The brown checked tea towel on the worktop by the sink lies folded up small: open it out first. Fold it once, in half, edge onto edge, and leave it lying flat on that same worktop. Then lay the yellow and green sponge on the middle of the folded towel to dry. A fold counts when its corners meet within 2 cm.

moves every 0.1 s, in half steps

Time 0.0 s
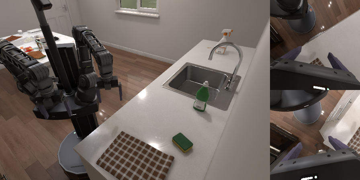C537 R395652391500600500599500513110e326576439 L461652421500600500599500513110e415573491

R498498501 L498498501
R508502499497498499500 L507500497497498499500
R522508496497492497494 L522504489
R545514488493486494500 L543508478493494499500
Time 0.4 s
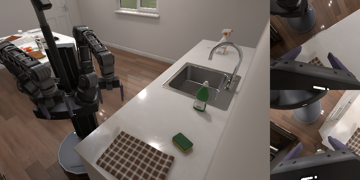C537 R399653390501600498599499517104e328576438 L465653419500600498599500514110e417573490

R565520478489480494492 L566512467490490496495
R580526474486474491500 L582516458487490494500
R590530472483472490495 L589518454484490493500
R595530473483472490500 L593518452484488493500
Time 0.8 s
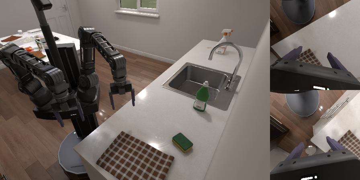C537 R418659384509599489593496536094e338579435 L483656409504599489597498522105e427573483

R597530472482470488494 L595516453484486493496
R596530470482470488500 L595516453484486491500
R596528470482470488495 L594516454484488491500
R597528472484470487500 L593516452484488493500
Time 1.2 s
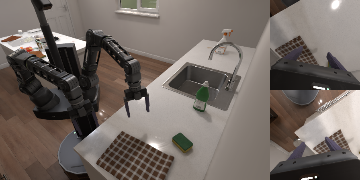C537 R439666378520596480582494557083e350586430 L505661399510597479595497532101e441576476

R597528472484470487495 L595516453484486493496
R595528473482470488500 L595514453484486491500
R595528473482472488496 L594514454484488491500
R588526473484474487500 L594514454484488491500
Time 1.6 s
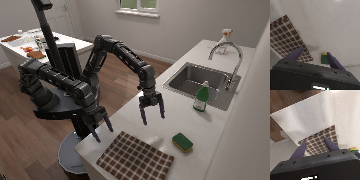C537 R461673372532591475568496574074e362597426 L526665389516594470591497541097e454582468

R581522476485476489500 L595516451484488491496
R568518481487478490500 L595514451484486491500
R557514486488482492496 L594514454484486493500e559554470
R540510488491488493500 L589512458484488493500e555556471
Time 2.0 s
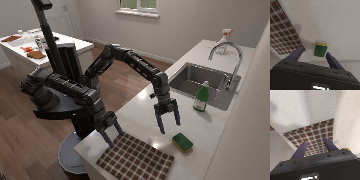C537 R475677368541587473556499583070e370608423 L547669378523590462587499550093e467592461

R527506493494490496500 L582510463484490493500e546556469
R514502497497494497500 L568508464486490493500e536552471
L555506471489492494497
R498496501 L541502479491494495500
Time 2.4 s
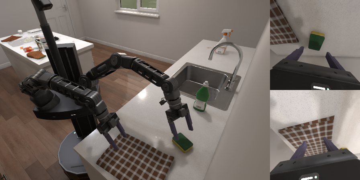C537 R478678367544586473553500585070e372612422 L562671371529585456583500556093e475604455

L527500487495496498500
L514500492
L504498499499498498500
hold
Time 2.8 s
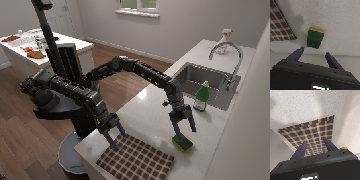C537 R478678367544586473553500585070e372612422 L565672370531584456582500557090e477608452

L496496501499500498500
hold
hold
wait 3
R495496504 L497494503
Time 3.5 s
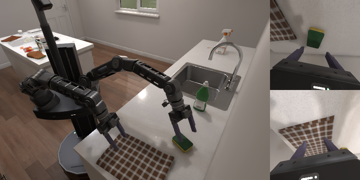C537 R478678367544586473553500585070e372612422 L565672370531584456582500557090e477607452

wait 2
L496496501
hold
R497500503
R497510503
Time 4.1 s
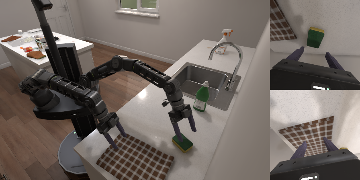C537 R478678367544586473553500585070e372612422 L565671370531584456582500557090e477607452

R496522501501500502500
R498532501
R498532501
R497528503500500500500
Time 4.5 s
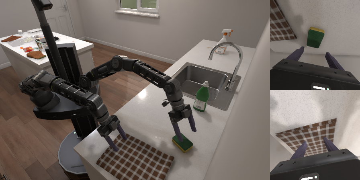C537 R478684367543586473553500585070e373614422 L565671370531584456582500557090e477607452

R497522503
R496518501
R496514501500500500500
R496508501
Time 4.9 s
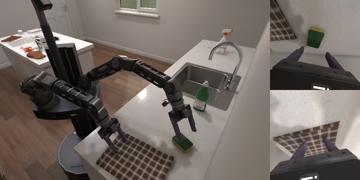C537 R478689367543586473553500585070e373615421 L565671370531584456582500557090e477607452

hold
hold
hold
hold
R485504510
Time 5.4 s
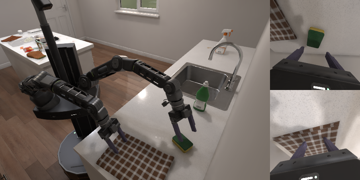C537 R478689367543586473553500585070e373615421 L565671370531584456582500557090e477607452

R474506521
R459506532
R449506540
R444504544
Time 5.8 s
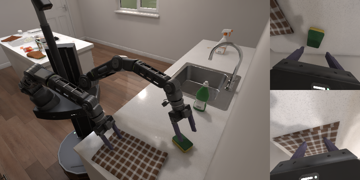C537 R470689374544586473553500585070e367604423 L565671370531584456582500557090e477607452

R445506546
R444506544
R444506544
R449506540
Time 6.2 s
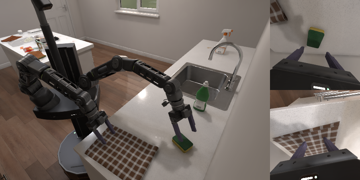C537 R459689382544586473553500585070e359593429 L565671370531584456582500557090e477607452

R458506534
R467506526
R477502518
R485488510
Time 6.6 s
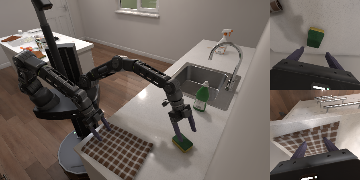C537 R453689386543586473553500585070e355589432 L565671370531584456582500557090e477607452

R492472507501498504496
R502468510503488507500
R505472513503480512491
R507482517502474516500
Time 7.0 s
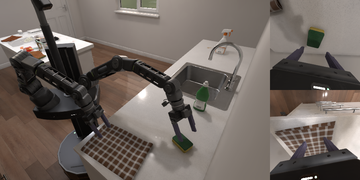C537 R454683388540589479543502590070e353588430 L565671370531584456582500557090e477607452

R509488518503470518485
R509492518503468518500
R508492520505468517480
R508492520505468517500
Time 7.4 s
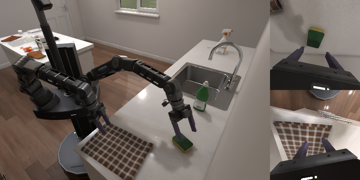C537 R456681392530595490520504598053e356594425 L565671370531584456582500557090e477607452

R507492519502468516487
R507492519502468516500
R507492517503470518495
R505492517502472516500
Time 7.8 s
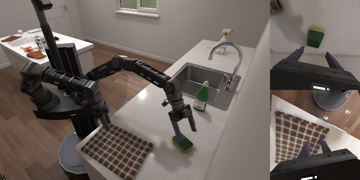C537 R458679396519598498495503600039e364601423 L565671370531584456582500557090e477607452

R504492516501476514500
R503494512503480512500
R502496510502482510497
R501496508500488506500
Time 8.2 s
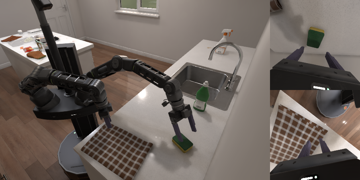C537 R459678398510599502480500598036e371609424 L565671370531584456582500557090e477607452

R500496506500492504500
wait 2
R497498503500500500500
hold
R496500501
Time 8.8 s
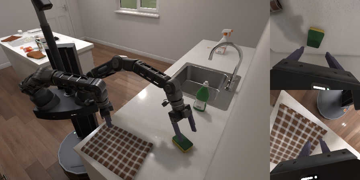C537 R460678399508600502477500597036e373611425 L565671370531584456582500557090e477607452

R496512501
R496524501
R496530501
R496532501
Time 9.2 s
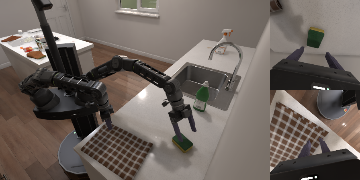C537 R459684399508600502477500597036e373611424 L565671370531584456582500557090e477607452

R499528503
R497524503
R496520501
R496514501
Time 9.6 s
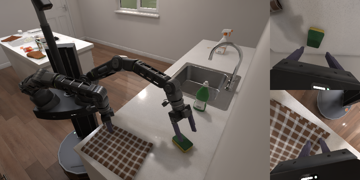C537 R459689399508600502477500597036e373612423 L565671370531584456582500557090e477607452

R498508501
hold
R497500503500498500497
R497500503500498500509
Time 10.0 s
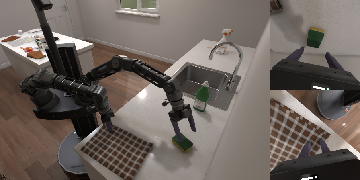C537 R459690399508600502477500597036e373613423 L565671370531584456582500557090e477607452

R496500501500500500490
hold
hold
R498500501
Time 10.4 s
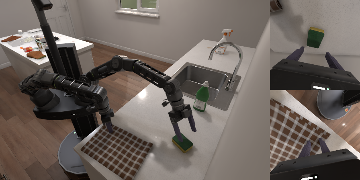C537 R459690399508600503477499597030e373613423 L565671370531584456582500557090e477607452

hold
R499500503499500498509
hold
hold
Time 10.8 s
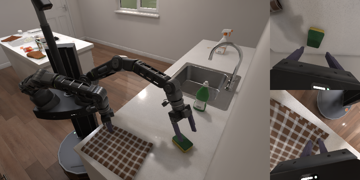C537 R459690399509600502477500597026e373612423 L565671370531584456582500557090e477607452

R498500501498500501500
hold
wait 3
R497502503500500500490
R497502503500500500490
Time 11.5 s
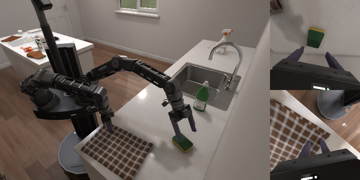C537 R459690399508600502477500597035e373613423 L565671370531584456582500557090e477607452

R494502502500500500490
R496502501500500500490
R496502500499500498490
R496502501499500498490
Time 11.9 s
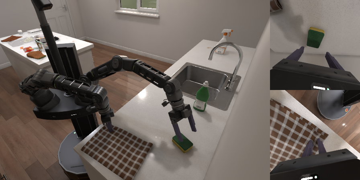C537 R459690399508600502477500597016e373612423 L565671370531584456582500557090e477607452

R498502501500500500492
R498502501500500500492
hold
R498502501498500501495
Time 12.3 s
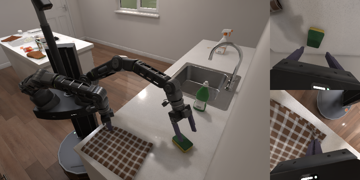C537 R459690399509600503477499597005e373612423 L565671370531584456582500557090e477607452

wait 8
R498498501
hold
hold
hold
hold
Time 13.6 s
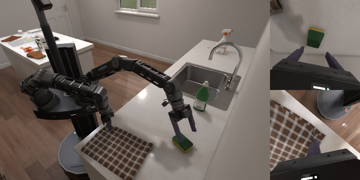C537 R459690399508600502477500597000e373612423 L565671370531584456582500557090e477607452

hold
hold
hold
hold
R496498501500500500540
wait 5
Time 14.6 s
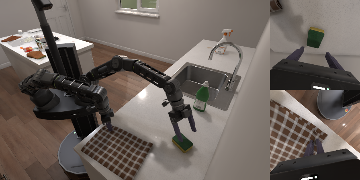C537 R459690399508600502477500597017e373612423 L565671370531584456582500557090e477607452

hold
hold
hold
hold
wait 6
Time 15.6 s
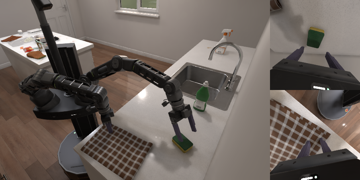C537 R459690399508600502477500597040e373612423 L565671370531584456582500557090e477607452

R499504503
R498506501499500498500
R496506501
hold
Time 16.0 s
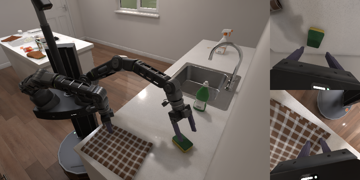C537 R459690399509600502477500597040e373612423 L565671370531584456582500557090e477607452

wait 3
R496504501500500500490
R496504501500500500490
R496504501498500501490
R496504501498500501490
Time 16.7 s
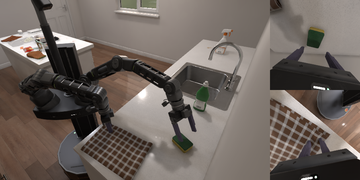C537 R459690399508600503477499597030e373612423 L565671370531584456582500557090e477607452

R498504501497500499490
R496504500499500498490
R496504500500500500490
R497504499498500501490
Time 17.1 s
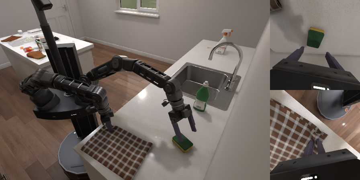C537 R459690399508600503477499597016e372612422 L565671370531584456582500557090e477607452

R500504500498500501492
R498504501500500500495
hold
R498504501497500499495
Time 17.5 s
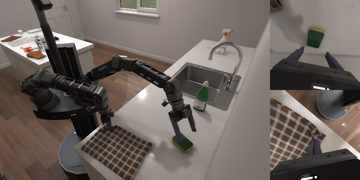C537 R459690399508600503477499597003e373613423 L565671370531584456582500557090e477607452

hold
hold
hold
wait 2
R497496497499504498500 L490512502501502502500
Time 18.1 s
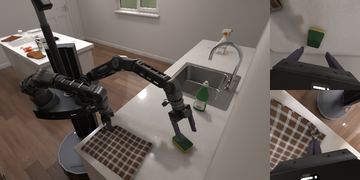C537 R459690399508600502477500597002e373612423 L565671370531584456582500557090e477607452

R495488493497510499500 L483526500503502503500
R496476489497518497500 L481536501506504504500
R496466489495522498500 L481542501506504504500
R494468491495522498500 L488544503
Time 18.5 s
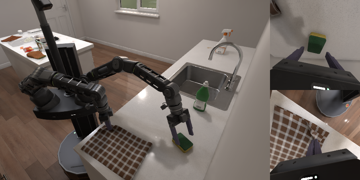C537 R459686396510600499489503599002e371609424 L561679370527586458584500555090e477608451

R494472491495518498500 L494540500
R495478493497514499500 L496532501
R497484497497510499500 L496520501500500500460
R497492499 L497510503500500500460
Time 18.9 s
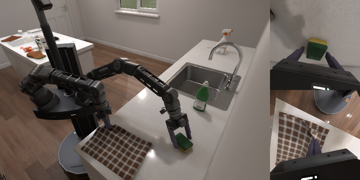C537 R458681395511599495500505600002e370607425 L561687369527587458584500555090e478610451

L497502503499500498460
L497498503
L497496503500500500460
L497496503500500500465
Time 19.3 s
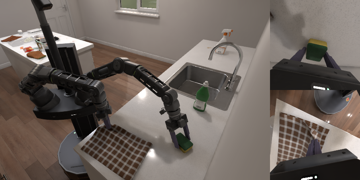C537 R458681394511599494501505600002e370607425 L561688370527587458584500555069e478610452

hold
L498498501
hold
hold
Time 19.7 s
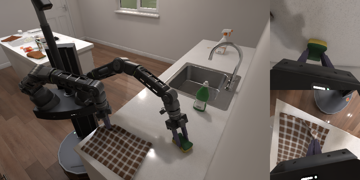C537 R458681395511599495501505600002e370607425 L561687370528587458584500555046e478610452

hold
L496496501
R497500503e503496497 L496490501e502496499
Re503486497 L498480501e504486499
Re505480496 L499470503e504478499
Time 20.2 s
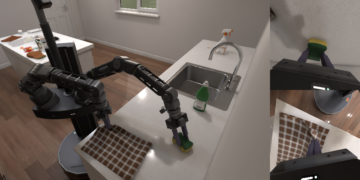C537 R458681395511599495501505600002e370605425 L561685370527587458584500555045e478608452

Re505478496 L497464503e502472499
Re505476496 L496464501e501470497
R498498501e505478496 L498466501e503472497
Re506482498 L498472501e504478499
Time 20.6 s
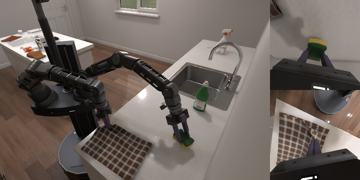C537 R458681395511599495501505600002e371599424 L561678370528587458584500555045e478601452

Re504488499 L497478503e502484499
L497486503e501492497
hold
R496496501
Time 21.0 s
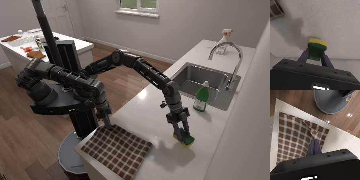C537 R458681395511599495501505600002e371597423 L561676370527587458584500555045e478598452

hold
hold
R498498501 L498496505
R500498494501506497500 L497496519500498500500
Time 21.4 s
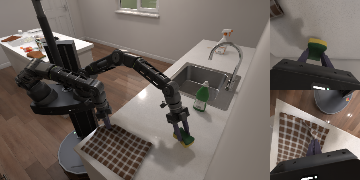C537 R458681394511599495501505600002e371597423 L561676370528587458584500555045e478598452

R502498484501512497500 L497496536
R505498470500520496500 L497496562500496500500
R510498460499526492500 L497494583500492500500
R510502451499530487500 L496494598500490500500
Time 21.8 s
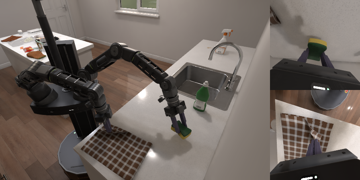C537 R461681387514599493518504598002e372600422 L560675385530586459581500559045e476591459

R511504446498532484500 L495494605500492500500
R509508451496528484500 L496496607500492500500
R508506456494524485500 L497496607501490502500
R507504463497522486500 L497496607501492502500
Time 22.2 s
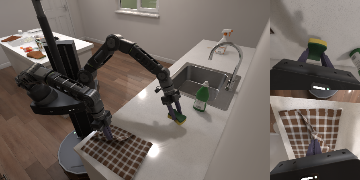C537 R463683376523596487538503592002e371602420 L560675408532587462576500564045e470582470

R505502470498518490500 L496494607500492500500
R503502480497512493500 L495494605500490500500
R499502487498508494534 L495496605501490502500
L496496607501492502500
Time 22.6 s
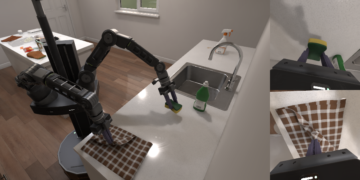C537 R464684371526595484546502589002e371602419 L559674432535587464572500570045e463576477

L497494607500492500500
R497498503 L496496607500490500500
L496496607500490500500
L497494607500492500500
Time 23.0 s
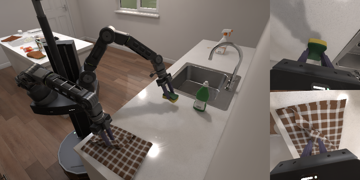C537 R464684371526595484546502589030e371602418 L559673455538586466567500574045e459573480

R498496501 L496498607501492502500
R499486503502506499500 L496502607500490500500
R498476505504512499500 L496508598500492500500
R497464508505520496500 L496526581500494500500
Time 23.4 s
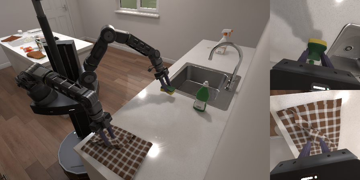C537 R464680372526595484552500586036e371601419 L558675477539587469562500578045e459573484

R498460512507528497500 L497542562
R496470517508532499500 L497546540
R496488521509534501500 L497542525
R494498524507536501500 L496532512
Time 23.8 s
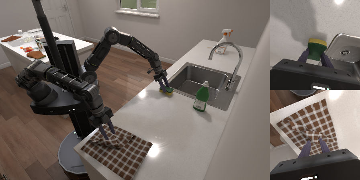C537 R463675376523596484571495570036e371599422 L558685485539586469561500579045e463577488

R494502524507536501500 L497522503
R495502526508536503500 L498510501
R495504526508536503500 L497502499
R496504527510536503500
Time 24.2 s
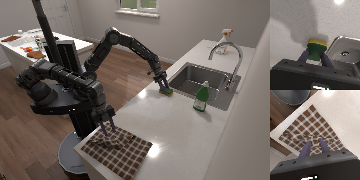C537 R463676381516597484588493547036e374599426 L558687485540586469561500579045e464578489

R497502525509536501500
R495502526507534501500 L498498501
R495504526508534503500
R497502525508536503500
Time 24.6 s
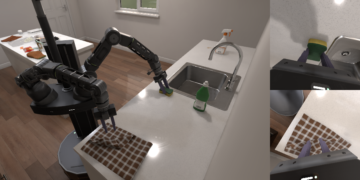C537 R462677386510599486598492521036e377601429 L558687485540586469561500579045e464578489

R495504526508536503500
R494504528509534501500
R495502526509536501500
R495502526508536503500
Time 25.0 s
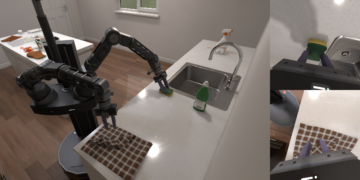C537 R462678392506599491600494492036e380603431 L558687485540586469561500579045e464578489

R496504527508534503500
R496502527509536501500
R497502525509536501500
R497502525508532503500
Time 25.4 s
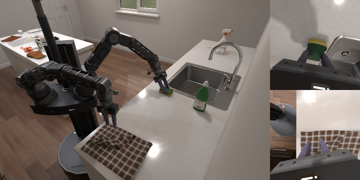C537 R462679398502600496594497466036e382606433 L558687485540586469561500579045e464578489

R496504523505528502500
R497502519504524500500
R495500515504520500500
R496500512504514500500
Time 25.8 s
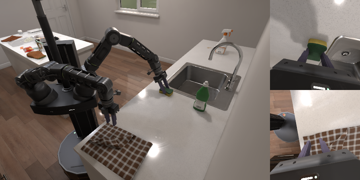C537 R461680401501600499587499450036e382607434 L558687485540586469561500579045e464578489

R497500508503508501500
R497500503502504499500
hold
R496498501500500500500
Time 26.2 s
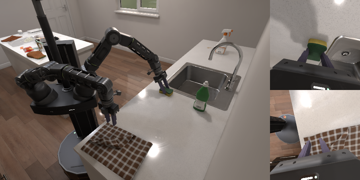C537 R461680402501600500585500447036e382607434 L558687485540586469561500579045e464578489

hold
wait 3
L497500499
R497500499
hold
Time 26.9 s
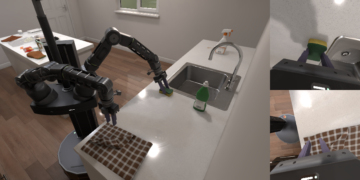C537 R462680402500600500585500448036e383607434 L558687485540586469561500579045e464578489

hold
hold
R497514499500502500500
R497530499500506500500 L498500501500500500540
R497538499 L498500501500500500540
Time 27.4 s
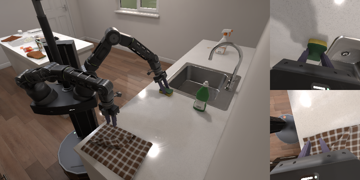C537 R461683402500600500584500446036e383608433 L558687485540586469561500579045e464578489

R497534499500504500500 L496500501500500500540
R496530500 L496500501500500500537
R496524500
L498498501
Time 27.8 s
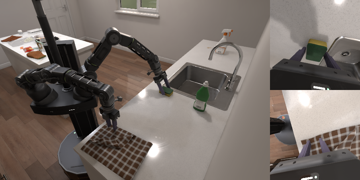C537 R461690401500600500583500444036e384610433 L557688485539587469561500579080e464578489

R498502501 L498496501
L498482501
L497462499
L493438494501498502500
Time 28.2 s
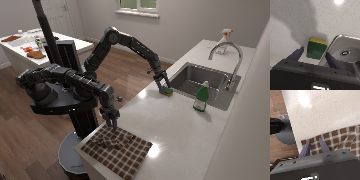C537 R461690401500600500583500444036e384610433 L557684485540586469561500579090e463577488

L481426486504496505500
L457442463508490514500
L436464442511484522500
L423478432512482525500
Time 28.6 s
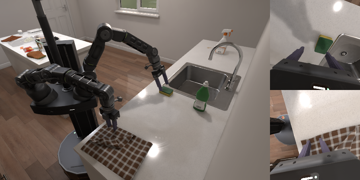C537 R461690401500600500583500444036e384610433 L549672477533591476555501583090e453569481

L417484428513482527500
L417488428516482528500
L420488429515482526500
L424488434514482525500
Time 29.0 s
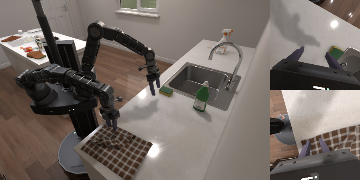C537 R461690401500600500583500444036e384610433 L532669461517598490542502591090e444565476

L431488441512484523500
L443490450510488520500
L453492458507490517500
L465494471504492511500
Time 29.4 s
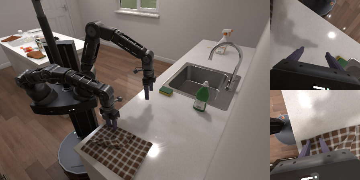C537 R461690401500600500583500444036e384610433 L520667450504600498532500595090e443564475

L475494482503496507500
L486496491
L495498498501500502500
hold
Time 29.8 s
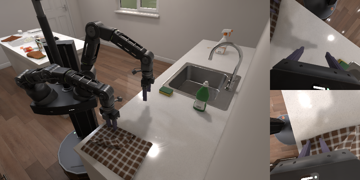C537 R461690401500600500583500444036e384610433 L517666447500600500531500595090e443565474

hold
R498502501500500500490
R499502503500500500490
R498502501500500500490
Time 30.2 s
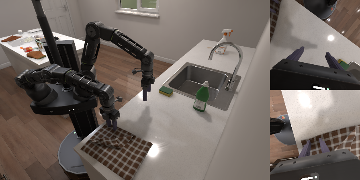C537 R462690401500600501583500444030e384611433 L517666447500600500531500595090e443565474

R498502501500500500490
R496502501500500500490
R497502503500500500490
R497502503500500500490
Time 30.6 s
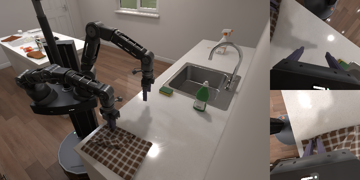C537 R462690401500600501583500444013e384611433 L517666447500600500531500595090e443565474

R497502503500500500492
R497502503500500500495
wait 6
R496502501500500500497
hold
hold
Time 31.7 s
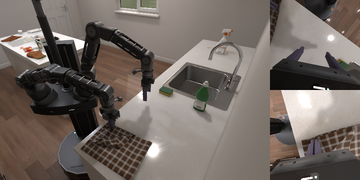C537 R462690401500600500583500444003e384610433 L517666447500600500531500595090e443565474

R498502501500500500504
hold
hold
hold
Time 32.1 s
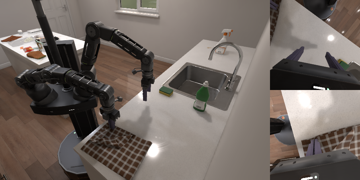C537 R462690401500600501583500444003e384611433 L517666447500600500531500595090e443565474

hold
hold
hold
hold
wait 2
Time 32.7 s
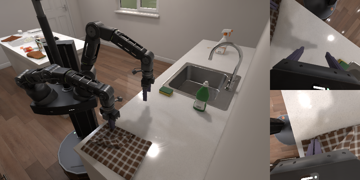C537 R462690401500600501583500444003e384611433 L517666447500600500531500595090e443565474

R497494499499500496500
R498484494497500493500e489468511
R499472486494500490500e484460509
R501464476493500488500e481464501
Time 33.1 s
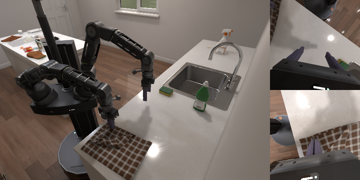C537 R462686399506600497583493444003e382605434 L517666447500600500531500595090e443565474

R501468471496500489500
R502474473496500491500
R503482480495500493500
R501488487496500495500
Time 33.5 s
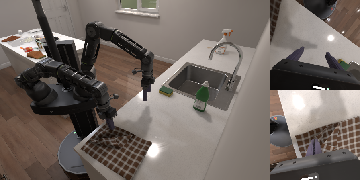C537 R463682393512599495582487445003e379601433 L517666447500600500531500595090e443565474

R500494494
hold
R498498501
hold
R498498501500498500500
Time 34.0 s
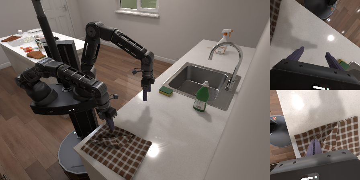C537 R463681393513599494582486445003e379600432 L517666447500600500531500595090e443565474

R495494498498494501500 L494500500500498500500
R493492492497488499500 L488500496500496500495
R490488487495480498500 L482500492500496500500
R488484481493472499500 L479500491500496500492e488496492
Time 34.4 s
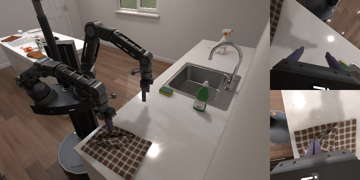C537 R462679390514599493588484455003e377599432 L514666446500600500528500596090e442564474

R487480479493468499500 L477502490498494501500
R486478475493466499500 L474502489498492501500
R486480475491464499500 L471502488500494500496
R487480477490464497500 L471502488500494500492
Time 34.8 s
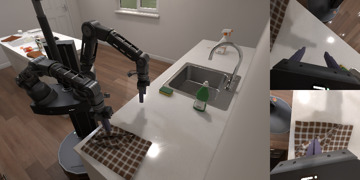C537 R460675385517598491597481482003e374596429 L509667443500600500523500597074e439563473

R484478476492464497500 L474502489500494500500
R484480476493464499500 L472502490500492500497
R486482475491464499500 L469502487500492500500
R487482473491466499500 L465502484498492501493
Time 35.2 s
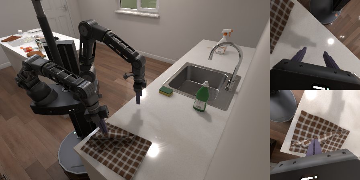C537 R457671379521597490597480510003e369593426 L503668440500600500518500598067e435562472

R487486467491466499500 L454504477498490501500
R486490460488466498500 L441506472500488500494
R485494457487466499500 L431508467500486500500
R486494454487466499500 L426508465500484500494e457494489
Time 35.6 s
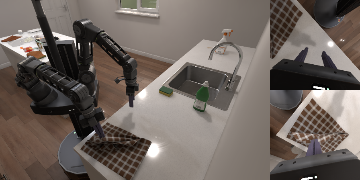C537 R454670369524596488591481537003e366593421 L490670433500600500508500600054e428561471

R488496453487466499500 L425508463500484500500e456496487
R488496453486466497500 L425508463498484501494
R488496453486466497500 L425508463498484501500
R486496454487466499500 L425510463500484500493
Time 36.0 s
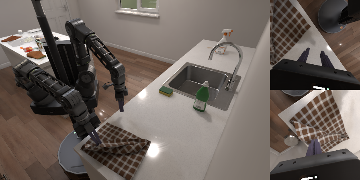C537 R452669358529595486578485561003e362595416 L474672424500600500495500600041e418560469

R486496454485466500500 L423510460500484500500
R488496455487468499500 L425510457498486501497
R490496465488474498500 L432514454498488501500e486500486
R491498473491480499500 L443518450499492503500e504502477
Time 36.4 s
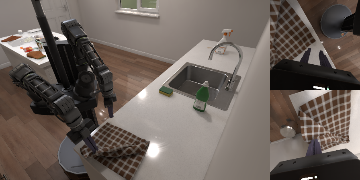C537 R450669349533593484562491578003e360597411 L459676414501600500485500599035e412560467

R495496487496488500500 L460518449499496503500
R497498499 L474516452498498501500
L485512463
L488508477
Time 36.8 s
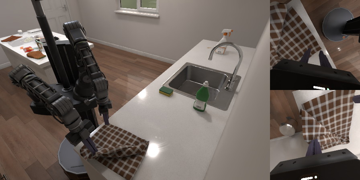C537 R450669348534593484560492580003e359598410 L454680404500600500483500599035e417561462

L493502488
R496498501
hold
hold
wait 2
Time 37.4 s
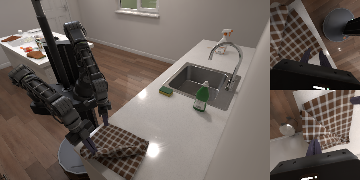C537 R450669348534593484560492580003e359598410 L453680403500600500483500599035e418561461

L498498505
R497498503
hold
L499498503
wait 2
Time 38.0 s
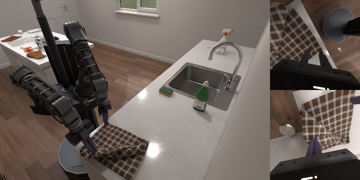C537 R450669348534593484560492580003e359598410 L453680404500600500483500599035e417561461

hold
L497508503
L497520503
L499528503
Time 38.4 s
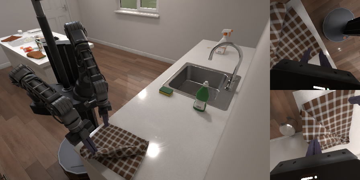C537 R450669348534593484560492580003e359598410 L453683404500600500483500599035e419561460

L499530503
L497528503
L497524503
L496518501
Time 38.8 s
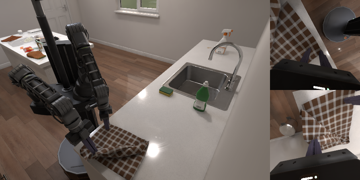C537 R450669348534593484560492580003e359598410 L453689404500600500483500599035e422562457

L498514501
hold
hold
R499498503
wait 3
L496502501500500500490
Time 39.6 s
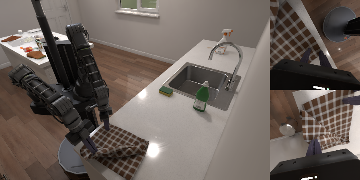C537 R450669348534593484560492580003e359598410 L453691404500600500483500599035e422562455

L496502501500500500490
L496500501499500498490
L498500501
L498502501498500501490
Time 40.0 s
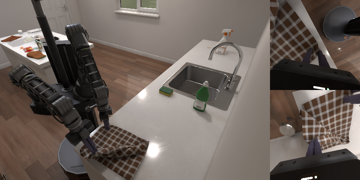C537 R450669348534593484560492580003e359598410 L453691404500600500483500599026e422562455

L496502501498500501490
L496500501500500500490
L496500501500500500490
hold
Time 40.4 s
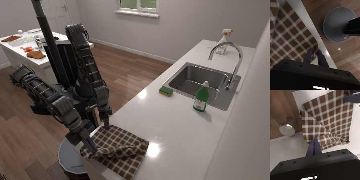C537 R450669348534593484560492580003e359598410 L453691404500600500483500599019e422562455

L499502503499500498490
L499502503499500498492
hold
L498502501500500500495
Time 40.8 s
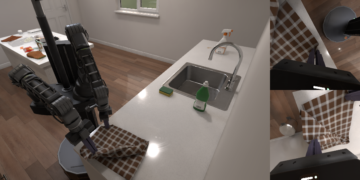C537 R450669348534593484560492580003e359598410 L453691404500600500483500599007e421562455

hold
hold
L499486503
L499470503
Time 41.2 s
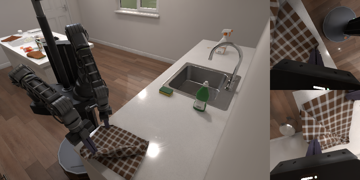C537 R450669348534593484560492580003e359598410 L453690404500600500483500599002e421562456

L500460500
L499456498
L497464499
L497474499
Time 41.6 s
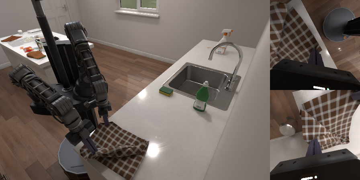C537 R450669348534593484560492580003e359598410 L453681403500600500483500599002e418561461

L498486501
hold
L499498503
hold
R496496501498500501500 L499496503
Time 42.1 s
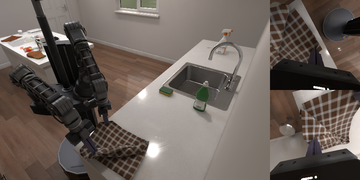C537 R450669348534593484560492580003e359598410 L454680403500600500483500599002e418561461

R496488501494500502500 L500484506
R494476507491502506500 L504466511500502500500
R492458512490502506500 L515448522499508496500
R490446517489502504500 L526436533499514492500
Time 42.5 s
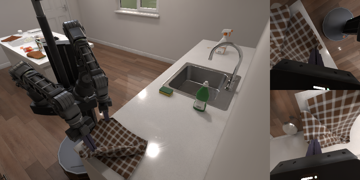C537 R449664349531593479561498579003e359594413 L456673405501600499486501599002e414560466

R487442522490500502500 L532438541499522487500
R486442525493498499500 L536444546500528485500
R487442527497496497500 L538446547501530482500
R488444529497496497500 L540446546501530482500
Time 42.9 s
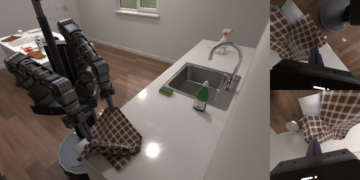C537 R447651354532591474560502580003e355585419 L464660414511599497506503600002e404560475

R488444529497496497500 L540446546501530482500
R488442529497496497500 L540446546499530481500
R487442527497496497500 L538444545499532481500
R487444527496496495500 L538444545499532481500
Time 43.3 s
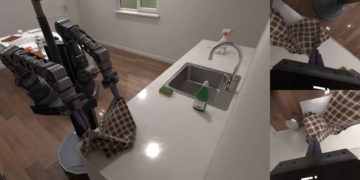C537 R444639360535590472558503582003e349578423 L473648424523597491529501596002e396563485

R487444527496496495500 L539446545501530482500e472514537
R485442527496498495500 L538444547501530482500e476514536
R483440528496498495500 L535440550503530481500
R482440531496498495500 L534438558508528482500
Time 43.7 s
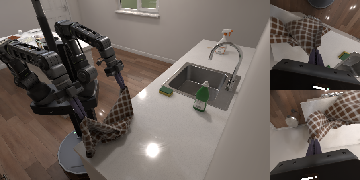C537 R442627366539587470556504583003e342572428 L481636434533593485551496586002e390566495

R478438532497498493500 L532436565514526481500
R474440532496500491500 L528436569519524482500
R471442531496502489500 L523434573524522484500
R471446531496502489500 L519434574528518484500
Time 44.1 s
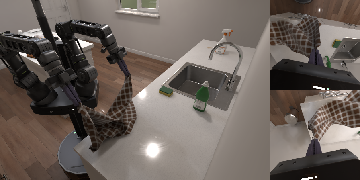C537 R437615372544584468556503583003e332566435 L487624447541590488564481575002e387570501

R471446531496500489500 L518436577530516484500
R471448529494500490500 L517436575530514484500
R469448530496502489500 L517436575530514484500
R469448530496502489500 L516436573530514484500e483508500
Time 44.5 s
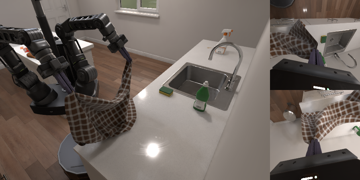C537 R430602379551578464557501582003e321562442 L492608466552585503569456557002e385572504

R469448530496502489500 L516436573528516484500e480508493
R471448529496502491500 L517434575528516484500
R471448529496502491500 L516434573530514484500
R471450529496502489500 L516436571530514484500
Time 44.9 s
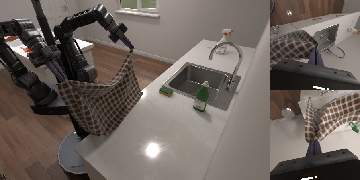C537 R424591385557572460559498581003e311561448 L495594483562577513569438537002e382574505

R474454526496502489500 L515442565526514485500e490508506
R475458523496502491500 L515448559523512487500e489506500
R480464519497502493500 L512456547520510490500
R484472515 L509464538516508491500
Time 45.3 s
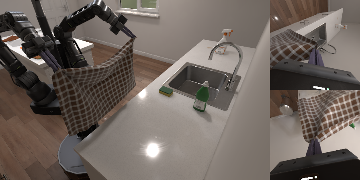C537 R418582391562566457560496580003e303561453 L499583496570568519566427518002e380576507

R489480511499500496500 L507474527512504493500e494504500
R493486505 L503482518509502494500e490500491
R496494501499500498500 L501490508e493500492
Le497500497
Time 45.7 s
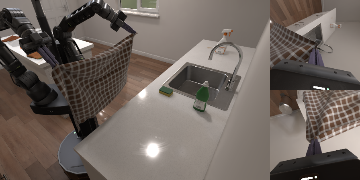C537 R417579392563565457560496580003e301562454 L499579500573564522563424512002e379576506

hold
hold
hold
hold
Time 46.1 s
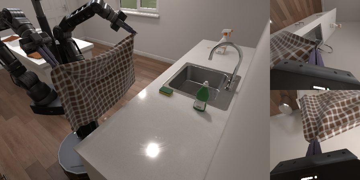C537 R417579392563565457560496580003e301562454 L500579500573564522563424512002e379576506

R499500498 L499500498
L500500496500502500500
R499500496
hold
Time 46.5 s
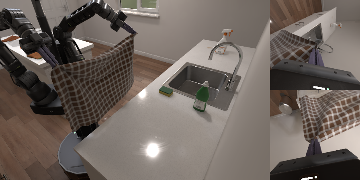C537 R417579392563565457560496580003e301562454 L500579500573564521564424512002e379576506

hold
hold
hold
hold
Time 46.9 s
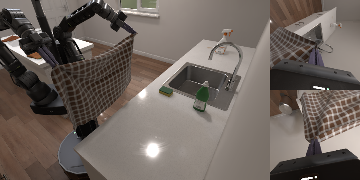C537 R417579392563565457560496580003e301562454 L500579500573564521564424512002e379576506

hold
hold
hold
hold
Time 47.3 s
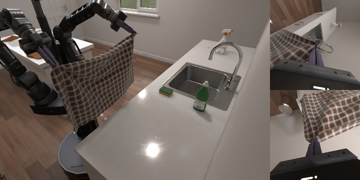C537 R417579392563565457560496580003e301562454 L500579500573564521564424512002e379576506

hold
hold
hold
hold
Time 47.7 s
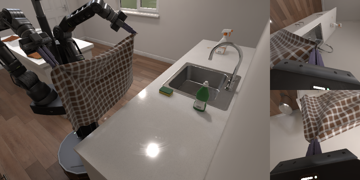C537 R417579392563565457560496580003e301562454 L500579499573564521564424512002e379576506

hold
hold
hold
hold
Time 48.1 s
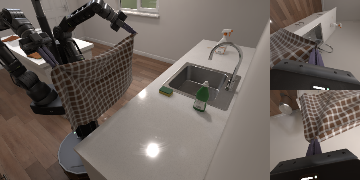C537 R417579392563565457560496580003e301562454 L500579499573564521564424512002e379576506

hold
hold
hold
hold
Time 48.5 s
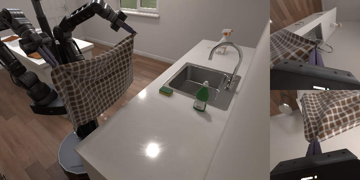C537 R417579392563565457560496580003e301562454 L500579500573564521564424512002e379576506

hold
hold
hold
hold
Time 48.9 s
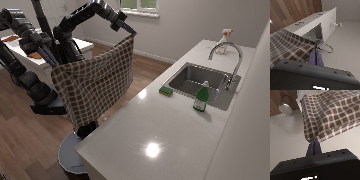C537 R417579392563565457560496580003e301562454 L500579499573564521564424512002e379576506

hold
hold
hold
hold
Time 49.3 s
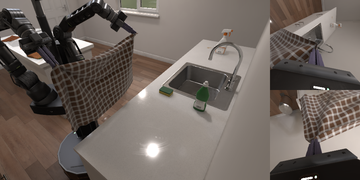C537 R417579392563565457560496580003e301562454 L500579499573564521564424512002e379576506

hold
hold
hold
hold
hold
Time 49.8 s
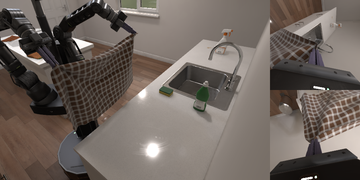C537 R417579392563565457560496580003e301562454 L500579499573564521564424512002e379576506

hold
hold
hold
hold
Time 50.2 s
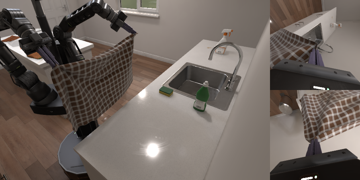C537 R417579392563565457560496580003e301562454 L500579500573564521564424512002e379576506

hold
hold
hold
R500516500501500502500 L499514498499500503500
R502536499502500506500 L499534498498500505500
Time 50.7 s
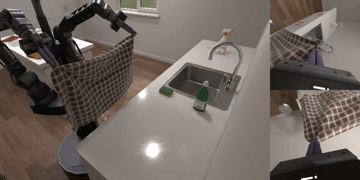C537 R417580392562565457560496580003e301562454 L500580499573565521564424512002e379576507

R503560497506500509500 L501558497497500510500
R504578494508500510500 L507578495496500512500
R517586484508500510500 L518586486492502512500
R533584474506500510500 L532584472489504511500
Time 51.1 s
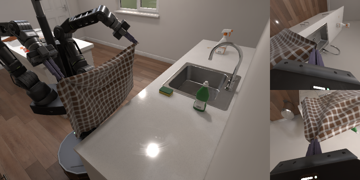C537 R419596390558571460560496580003e304561452 L502596498568571518570430515002e380577508

R551570460505500507500 L550570458490504506500
R564556451501500504500 L563554449488504503500
R570546444 L569544442487506501500
R571540441 L572540443488506498500
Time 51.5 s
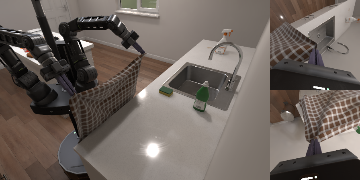C537 R432610380554575462560497580003e319562443 L515610488565575509573434518002e391571508

R571540441 L572540443488506498500
R569542442497502497500 L570542444489504500500
R568548445496502495500 L568548445491504504500
R565554446495500493500 L566552445491504506500
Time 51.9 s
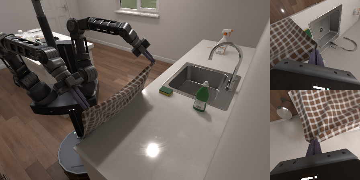C537 R448620368554574461561498579003e336568433 L531620475564577502575437521002e408565503

R563556447495500493500 L563556449492502507500
R562556449495500493500 L562558449495502509500
R562558449494500491500 L562558449495502509500
R562558449494500491500 L562558449495502509500
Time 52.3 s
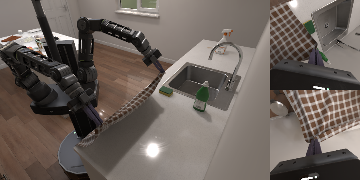C537 R463634357557571459560497580003e350577425 L546634464558581497580444523002e427563494

R560558450493500494500 L562558451496502510500
R560556450493500494500 L562558451494502511500
R554548457493500492500 L561558452495502509500
R545538462494500490500 L561560452496502506500
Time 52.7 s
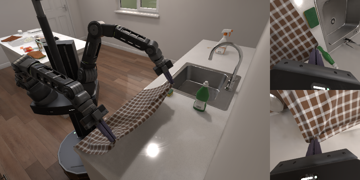C537 R476647346560567456560498580003e362592419 L560648453550586493585452524002e446566480

R536524471494500490500 L559562453495502504500
R528514478492500490500 L559564455497502503500
R524508484492500490500 L560564457497502503500
R522506491492500490500 L558564455497502503500
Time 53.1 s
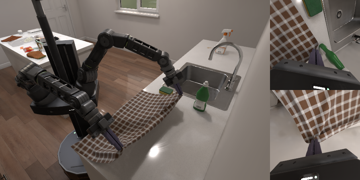C537 R484652341564561454560497580003e368600416 L573663443546588491587457524002e462576464

R524504495492500490500 L557566454497502503500
R525504499492500490500 L556564456
R523504499494502490500 L551560460496500501500
R520504501494502491500 L546550464496500501500
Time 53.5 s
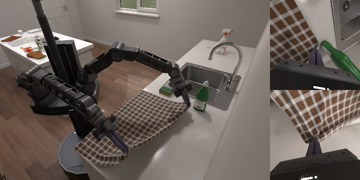C537 R490654339568553450560497580003e371604418 L585678433543589490588460524002e475592455

R519502503495500493500 L537540470
R515502505496500495500 L529532475498502501500
R508498503496500495500 L521522483
R503500503 L513514490
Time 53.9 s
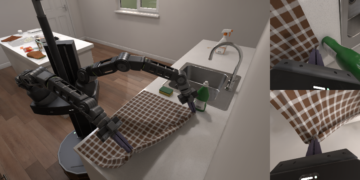C537 R493654340570549448560497580003e374607419 L593686427542590489589461524002e483606452

R501498502 L505506496
hold
hold
hold
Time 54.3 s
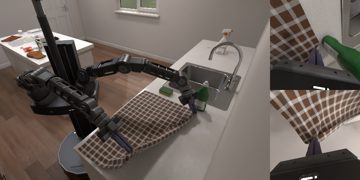C537 R494654340570549448560497580003e374608419 L594687427543590488589461524002e483607452

hold
hold
R496496506 L495496504
hold
hold
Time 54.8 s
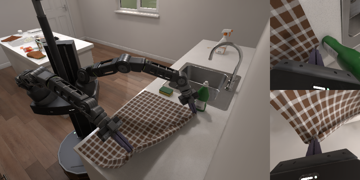C537 R494654340570549448560497580003e374607419 L594687427543590488589461524002e483607452

L496496501
hold
hold
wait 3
R491490506501500502500 L488486509501502504500
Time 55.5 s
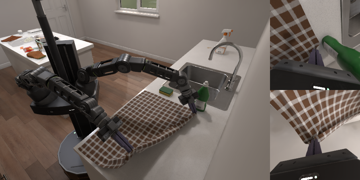C537 R494654340570549448560497580003e374607419 L594687427543590488589461524002e483607452

R485484510503498503500 L479470517504504505500
R479474517507498506500 L467450526506510509500
R473470519507500508500 L455438533509514512500
R470466521508500510500 L447430541512516513500
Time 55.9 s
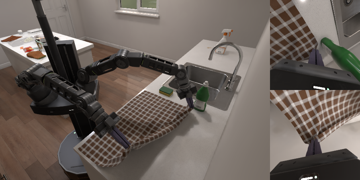C537 R490650343569554451560497580003e371601419 L587677432537592490592465516002e480599454

R464466519511498511500 L442424543513520512500
R461472511509498512500 L436424539515526511500
R460480503506500510500 L431428536514530507500
R462486496504502509500 L431438532512532504500
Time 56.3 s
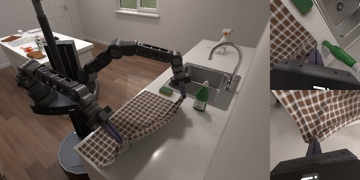C537 R483644345564562455560497580003e366595419 L574661440529595493595470495002e471585460

R462488491504502509500 L434442529512534502500
R463492489504502509500 L435444526513534499500
R463492489504502509500 L435446526513534499500
R461492494504502509500 L433450527511534500500
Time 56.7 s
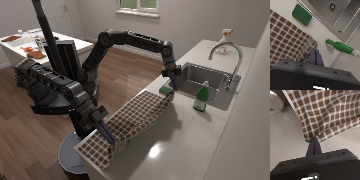C537 R475642342559568456561499579003e363593417 L560650445528596494591471469002e459573468

R458496497504500511500 L434458529509534501500
R455506507508500514500 L437474532504536500500
R452512519511502517500 L441490535502536499500
R450522531515502522500 L442508538497536499500
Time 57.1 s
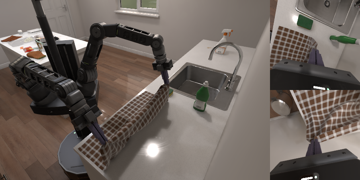C537 R466644343551576459562500579003e359590417 L547644451527596490579472445002e447566478

R447526539518500523500 L444522542494536500500
R445528541518500523500 L444528542493534499500
R445532541519500525500 L445530541493534499500
R445536541520500524500 L445534541493534499500
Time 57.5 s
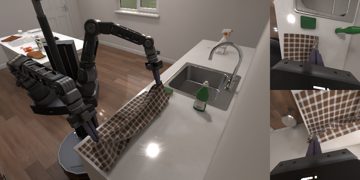C537 R454650352537588470562501579003e358588417 L535650460524595479561468428002e437564487

R448540538520500522500 L448540538493534499500
R450550537516498519500 L450550537493534499500
R454556536514498518500 L454556536492534497500
R459554532511498517500 L461552531494532496500e502508527
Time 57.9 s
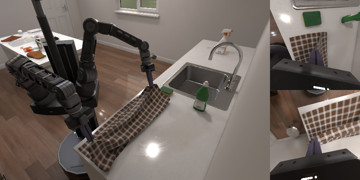C537 R444661359523596482561500579003e357588417 L524661468519593467540462417002e434564494

R464550528510500513500 L465546527494528496500e501518556
R470542521508500510500 L470540523495522498500e501528577
R475534519507498508500 L473534519497518497500e500532575
R482526514505498507500 L480526514499514498500e499526556
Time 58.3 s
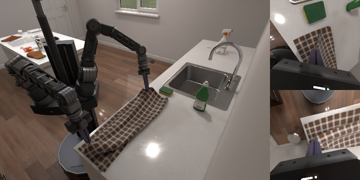C537 R437671364515598489560500580003e356589416 L518671473514591461524458412002e434569508

R487516510504500505500 L487516510499508498500e502520536
R491508506 L491508506500504500500e501510519
L497502503500502500500e502504506
L498498501
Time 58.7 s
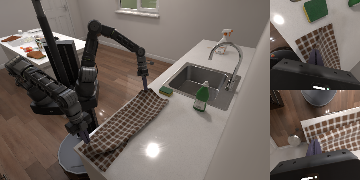C537 R436674365512599490560500580003e356589415 L517674474513591460520458412002e434572513

hold
hold
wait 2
R499500498
hold
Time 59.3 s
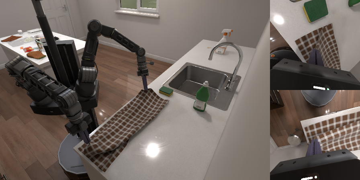C537 R436674365512599490560500580003e356590415 L516674474513591460520458412002e433572513

hold
hold
R488506507504500505500 L496504501500504500500
R477516512507500508500 L494512502499508503500e512514519
R467524515509500512500 L493520505499510503500e517526532
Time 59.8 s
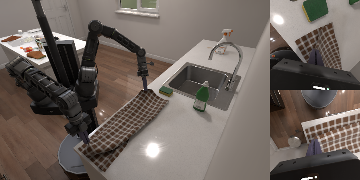C537 R434676366509599493560500580003e357590415 L516675474511591459518458411002e435573515

R462530519512502514500 L490526506500512504500e520530533
R470534516512502513500 L490528506500510504500e517528532
R482534509506500509500 L492526507e510528530
R496528512 L500520515500502500500e506528532
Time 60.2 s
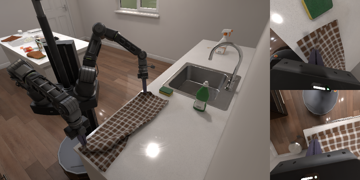C537 R428683369500600500561500580003e358593413 L515681475506591458513457410002e438580522

R508518520 L509514522e508532531
R516512524500500500500 L514510525e510532530
R516512524 L514508525e509532527
R513514521 L513508521e509528522
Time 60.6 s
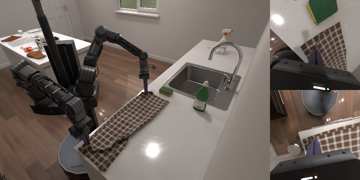C537 R431687374500600500561500580003e361594414 L518684480506590458513457410002e439587529

R511516517 L511510517e509526518
R509516512 L507510512e508522514
R503516507 L503506507e504516511
R500508504 L499502503e502508506
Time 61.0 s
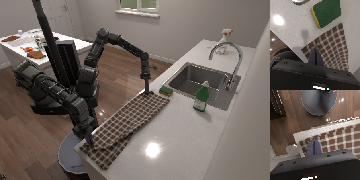C537 R433690376500600500561500580003e362596415 L520687483506590458513457410002e440592532

R499502503
hold
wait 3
L500500500
hold
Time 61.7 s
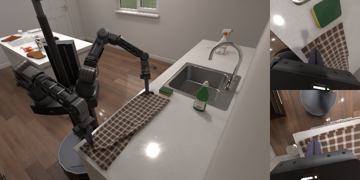C537 R433690377500600500561500580003e362596415 L520687483506591458513458410002e441592532

hold
hold
L501496504
L503496507500500500532e502514510
L502498506e501520514
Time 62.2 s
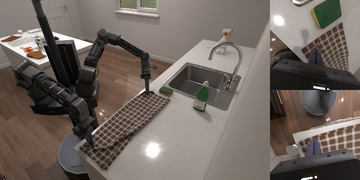C537 R433690377500600500561500580003e362595415 L520687484506591458513458410002e441593533

R497502499502500499537 L501496504e500516511
R494502496 L501496502
R491502493500500500500
R489502489
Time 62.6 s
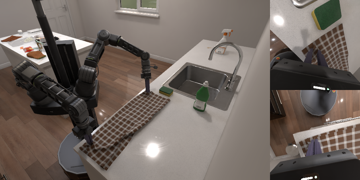C537 R433690376500600501561499580005e362596414 L521687484506591458513457410024e441595535

R488502486
R485502484 L497500499504500500500
R486502486 L497500499512500502503e509490490
R490504491 L497500499520500503500
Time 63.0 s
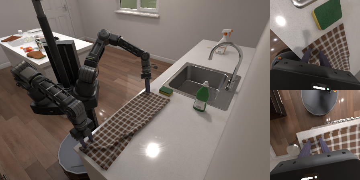C537 R430690373500600500561500580039e361596413 L521687484505592462513461409034e441594534

R494500496 L497500499527500502506
R495488498 L497500499531500503500
R497472497 L497498499532500504500
R497452499 L497498499529500503500
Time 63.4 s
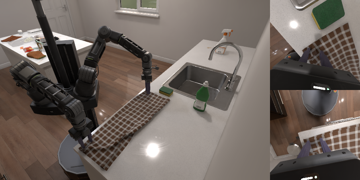C537 R430688373500600500561500580040e360595413 L521687484502598483514483402040e447585522

R498438501 L498500501527500502504
R496440501 L496506506520500503500
R498450501 L495512515514500503500
R498464501 L492510529507500501500
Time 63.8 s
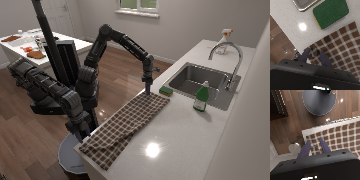C537 R430676372500600500561500580040e358591415 L520689485500600499514499401044e451580514

R498476501 L491506542
R496486501 L490502549
L488498550
L488494550
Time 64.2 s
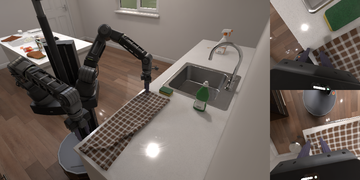C537 R430672372500600500561500580040e358591416 L518690495500600500514500401044e447581517

L492490544
L498472522500494500500
L506454498500488500506
L514458481500478500500
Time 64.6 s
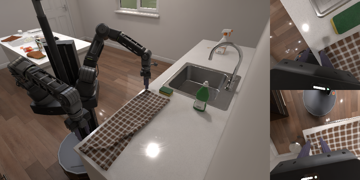C537 R430672373500600500561500580040e358591416 L518684500500600499518499402044e444579518

L520472475500468500510
L523480471500466500500
L525480471500466500510
L523478471500464500500
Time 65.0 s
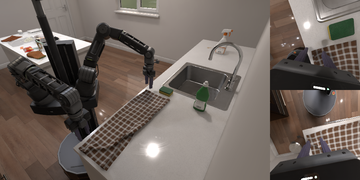C537 R430672373500600500561500580040e358591416 L524679494500600499542499409058e448577512

L523478471500464500505
L523480471500466500500
L524480473500468500503
L520480475500470500500
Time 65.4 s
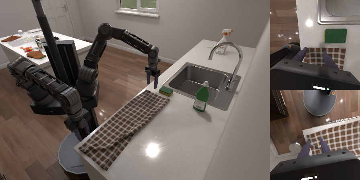C537 R430672372500600500561500580040e358591416 L530675488500600500564500424066e452576505

L517482478500472500500
L515486483500478500500
L512488487499482498503
L507492491499486498500
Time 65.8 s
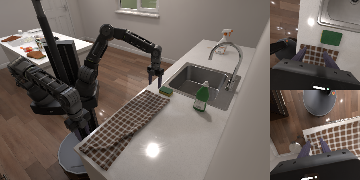C537 R430672372500600500561500580040e358591416 L533672483500600499577500436069e455576502

L502494495500492500500
L501496497500496500500
hold
hold
hold
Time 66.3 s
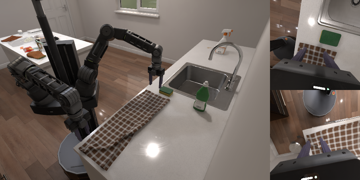C537 R430672372500600500561500580040e358591416 L534671482500600499580500440069e456576501

L496498501
L499498503500500500509
R493490499499504496500 L515498505
R484480493496508495500 L533498506500500500524
R476468488493514492500 L551500510
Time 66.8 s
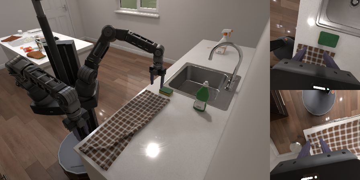C537 R428670372502600499563500578040e356588416 L538671483500600499580500440074e459579503

R468458485492518490500 L565502513499502498531
R465454484494520490500 L563504511
R467458483494520490500 L554504511502500499518
R473464485494518491500 L540502508
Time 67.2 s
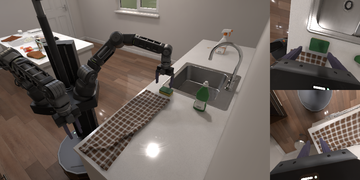C537 R422661368509599492574498568040e346579419 L552672486499600499579500439109e470591505

R477470490495514493500 L526500505
R482476492496510495500 L512498504
R487484494497506497500
R492492497
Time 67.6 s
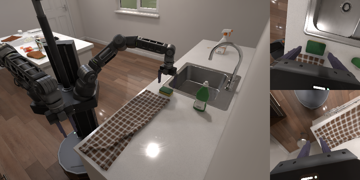C537 R418656366512599488579497562040e341576422 L556673486499600500579500439110e473595504

hold
hold
hold
L499512503
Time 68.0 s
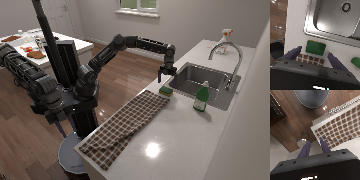C537 R418656365512599488579498561040e341575422 L556673486500600500579500439110e473594504

L501528502
L501542502
L500548500
L500546500e509514501
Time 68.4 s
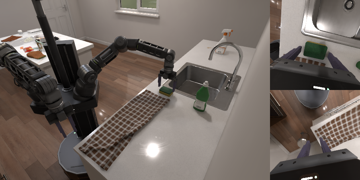C537 R418656365512599488579498562040e341575422 L556683486499600500579500439110e475598505

L498540501
L498530501
L498522501499500498460
L499510503499500498460
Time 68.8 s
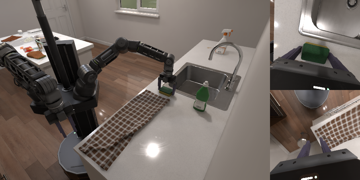C537 R418656365512599488579498562040e341575422 L556689486500600500579500439110e476600506

L498502505500500500460
L499498503
hold
L498496501500500500466
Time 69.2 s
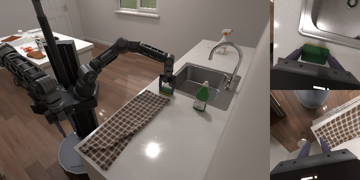C537 R418656365512599488579498562040e341575422 L556689486500600500579500439089e476600506

hold
hold
hold
hold
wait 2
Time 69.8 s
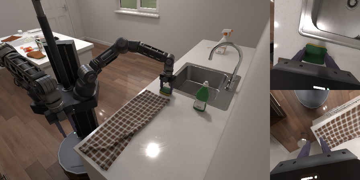C537 R418656365512599488579498562040e341575422 L556689486500600500579500439070e476600506

L492484497
L486466491
L473452476
L459446463
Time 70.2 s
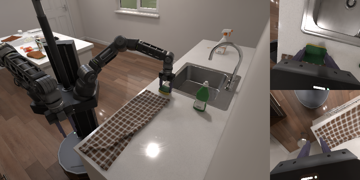C537 R418656365512599488579498561040e341575422 L554683484500600500579500439070e474596505

L444458445
L429478431
L423490425e461446468
L423494425e461448462
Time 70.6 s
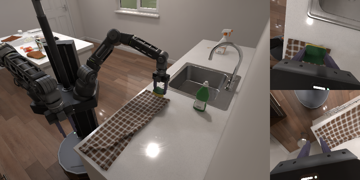C537 R418656365512599488579498561040e341575422 L540677469500600500579500439070e465583500

L425494425
L423492425
L423492425
L423492427
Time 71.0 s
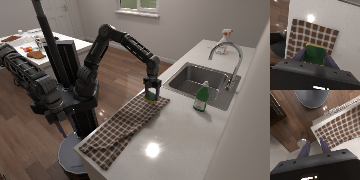C537 R418656365512599488579498562040e341575422 L524676452500600500580500439070e456572489

L423494427
L422494428
L422492428
L423492427
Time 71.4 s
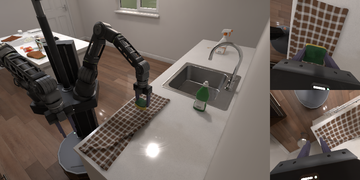C537 R418656365512599488579498561040e341575422 L507676436500600500580500439070e451569486

L423496427
L427504430
L438520443
L454536456
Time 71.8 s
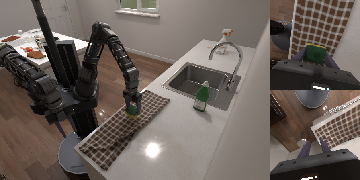C537 R418656365512599488579498561040e341575422 L492678420500600500580500439070e449567480

L469542471
L481540486
L491532495
L496522500
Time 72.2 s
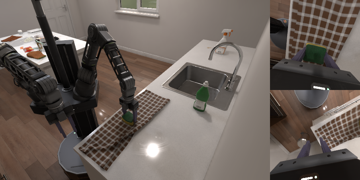C537 R418656365512599488579498562040e341575422 L488687416500600500580500439070e447566469

L497512503
hold
hold
L498498501
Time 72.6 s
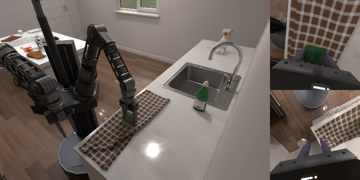C537 R418656365512599488579498562040e341575422 L488688416500600500580500439070e447566467

hold
hold
L499498503500500500540
hold
L499498503
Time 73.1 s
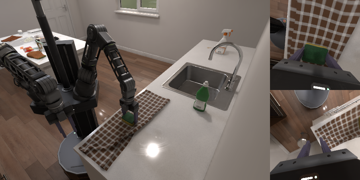C537 R418656365512599488579498562040e341575422 L488688416500600500580500439086e447566467

hold
hold
hold
L497494503
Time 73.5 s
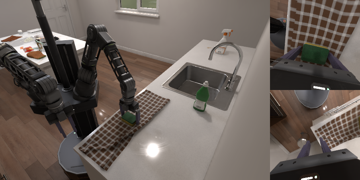C537 R418656365512599488579498562040e341575422 L488688416500600500580500439110e447566467

L499482503
L499468503
L497446503
L497430510
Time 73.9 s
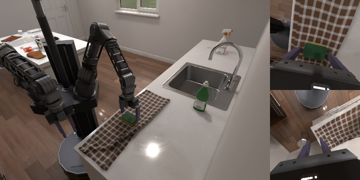C537 R418656365512599488579497562040e341575422 L488679416500600500579500439110e448567475

L500424532499500498500
L505428556
L507436572499500498500e505534610
L507444577501500497500
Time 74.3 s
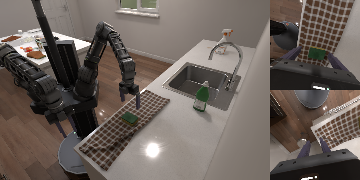C537 R418656365512599488579498562040e341576422 L490665429501600498579498439110e451573499

L505450571501500497500e474518571
L504458563e460502546
L502464553502500499500e460496529
L502472542e464494519
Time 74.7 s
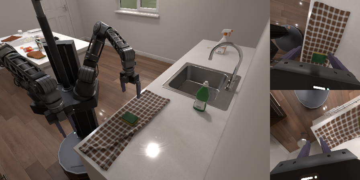C537 R418656365512599488579498561040e341576422 L491656441503600498579497439110e444575512

L502480532e473494509
L502486521500500500500e483496505
L498492512e490498502
hold
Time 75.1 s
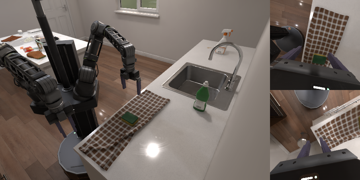C537 R418656365512599488579498562040e341576422 L491654445503600498579496439110e439574514

L498498501
hold
hold
hold
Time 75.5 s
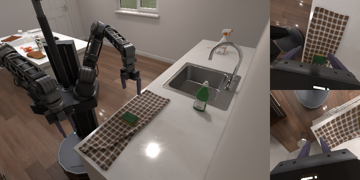C537 R418656365512599488579498562040e341576422 L492654445503600498579497439110e439574513

hold
hold
hold
hold
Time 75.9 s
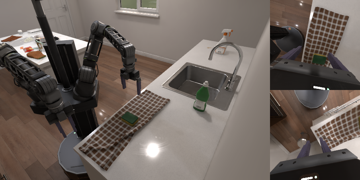C537 R418656365512599488579498562040e341576422 L491654445503600498579497439110e439574513

hold
hold
hold
hold
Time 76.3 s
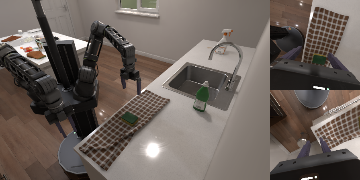C537 R418656365512599488579498562040e341576422 L491654445503600498579497439110e439574513

done
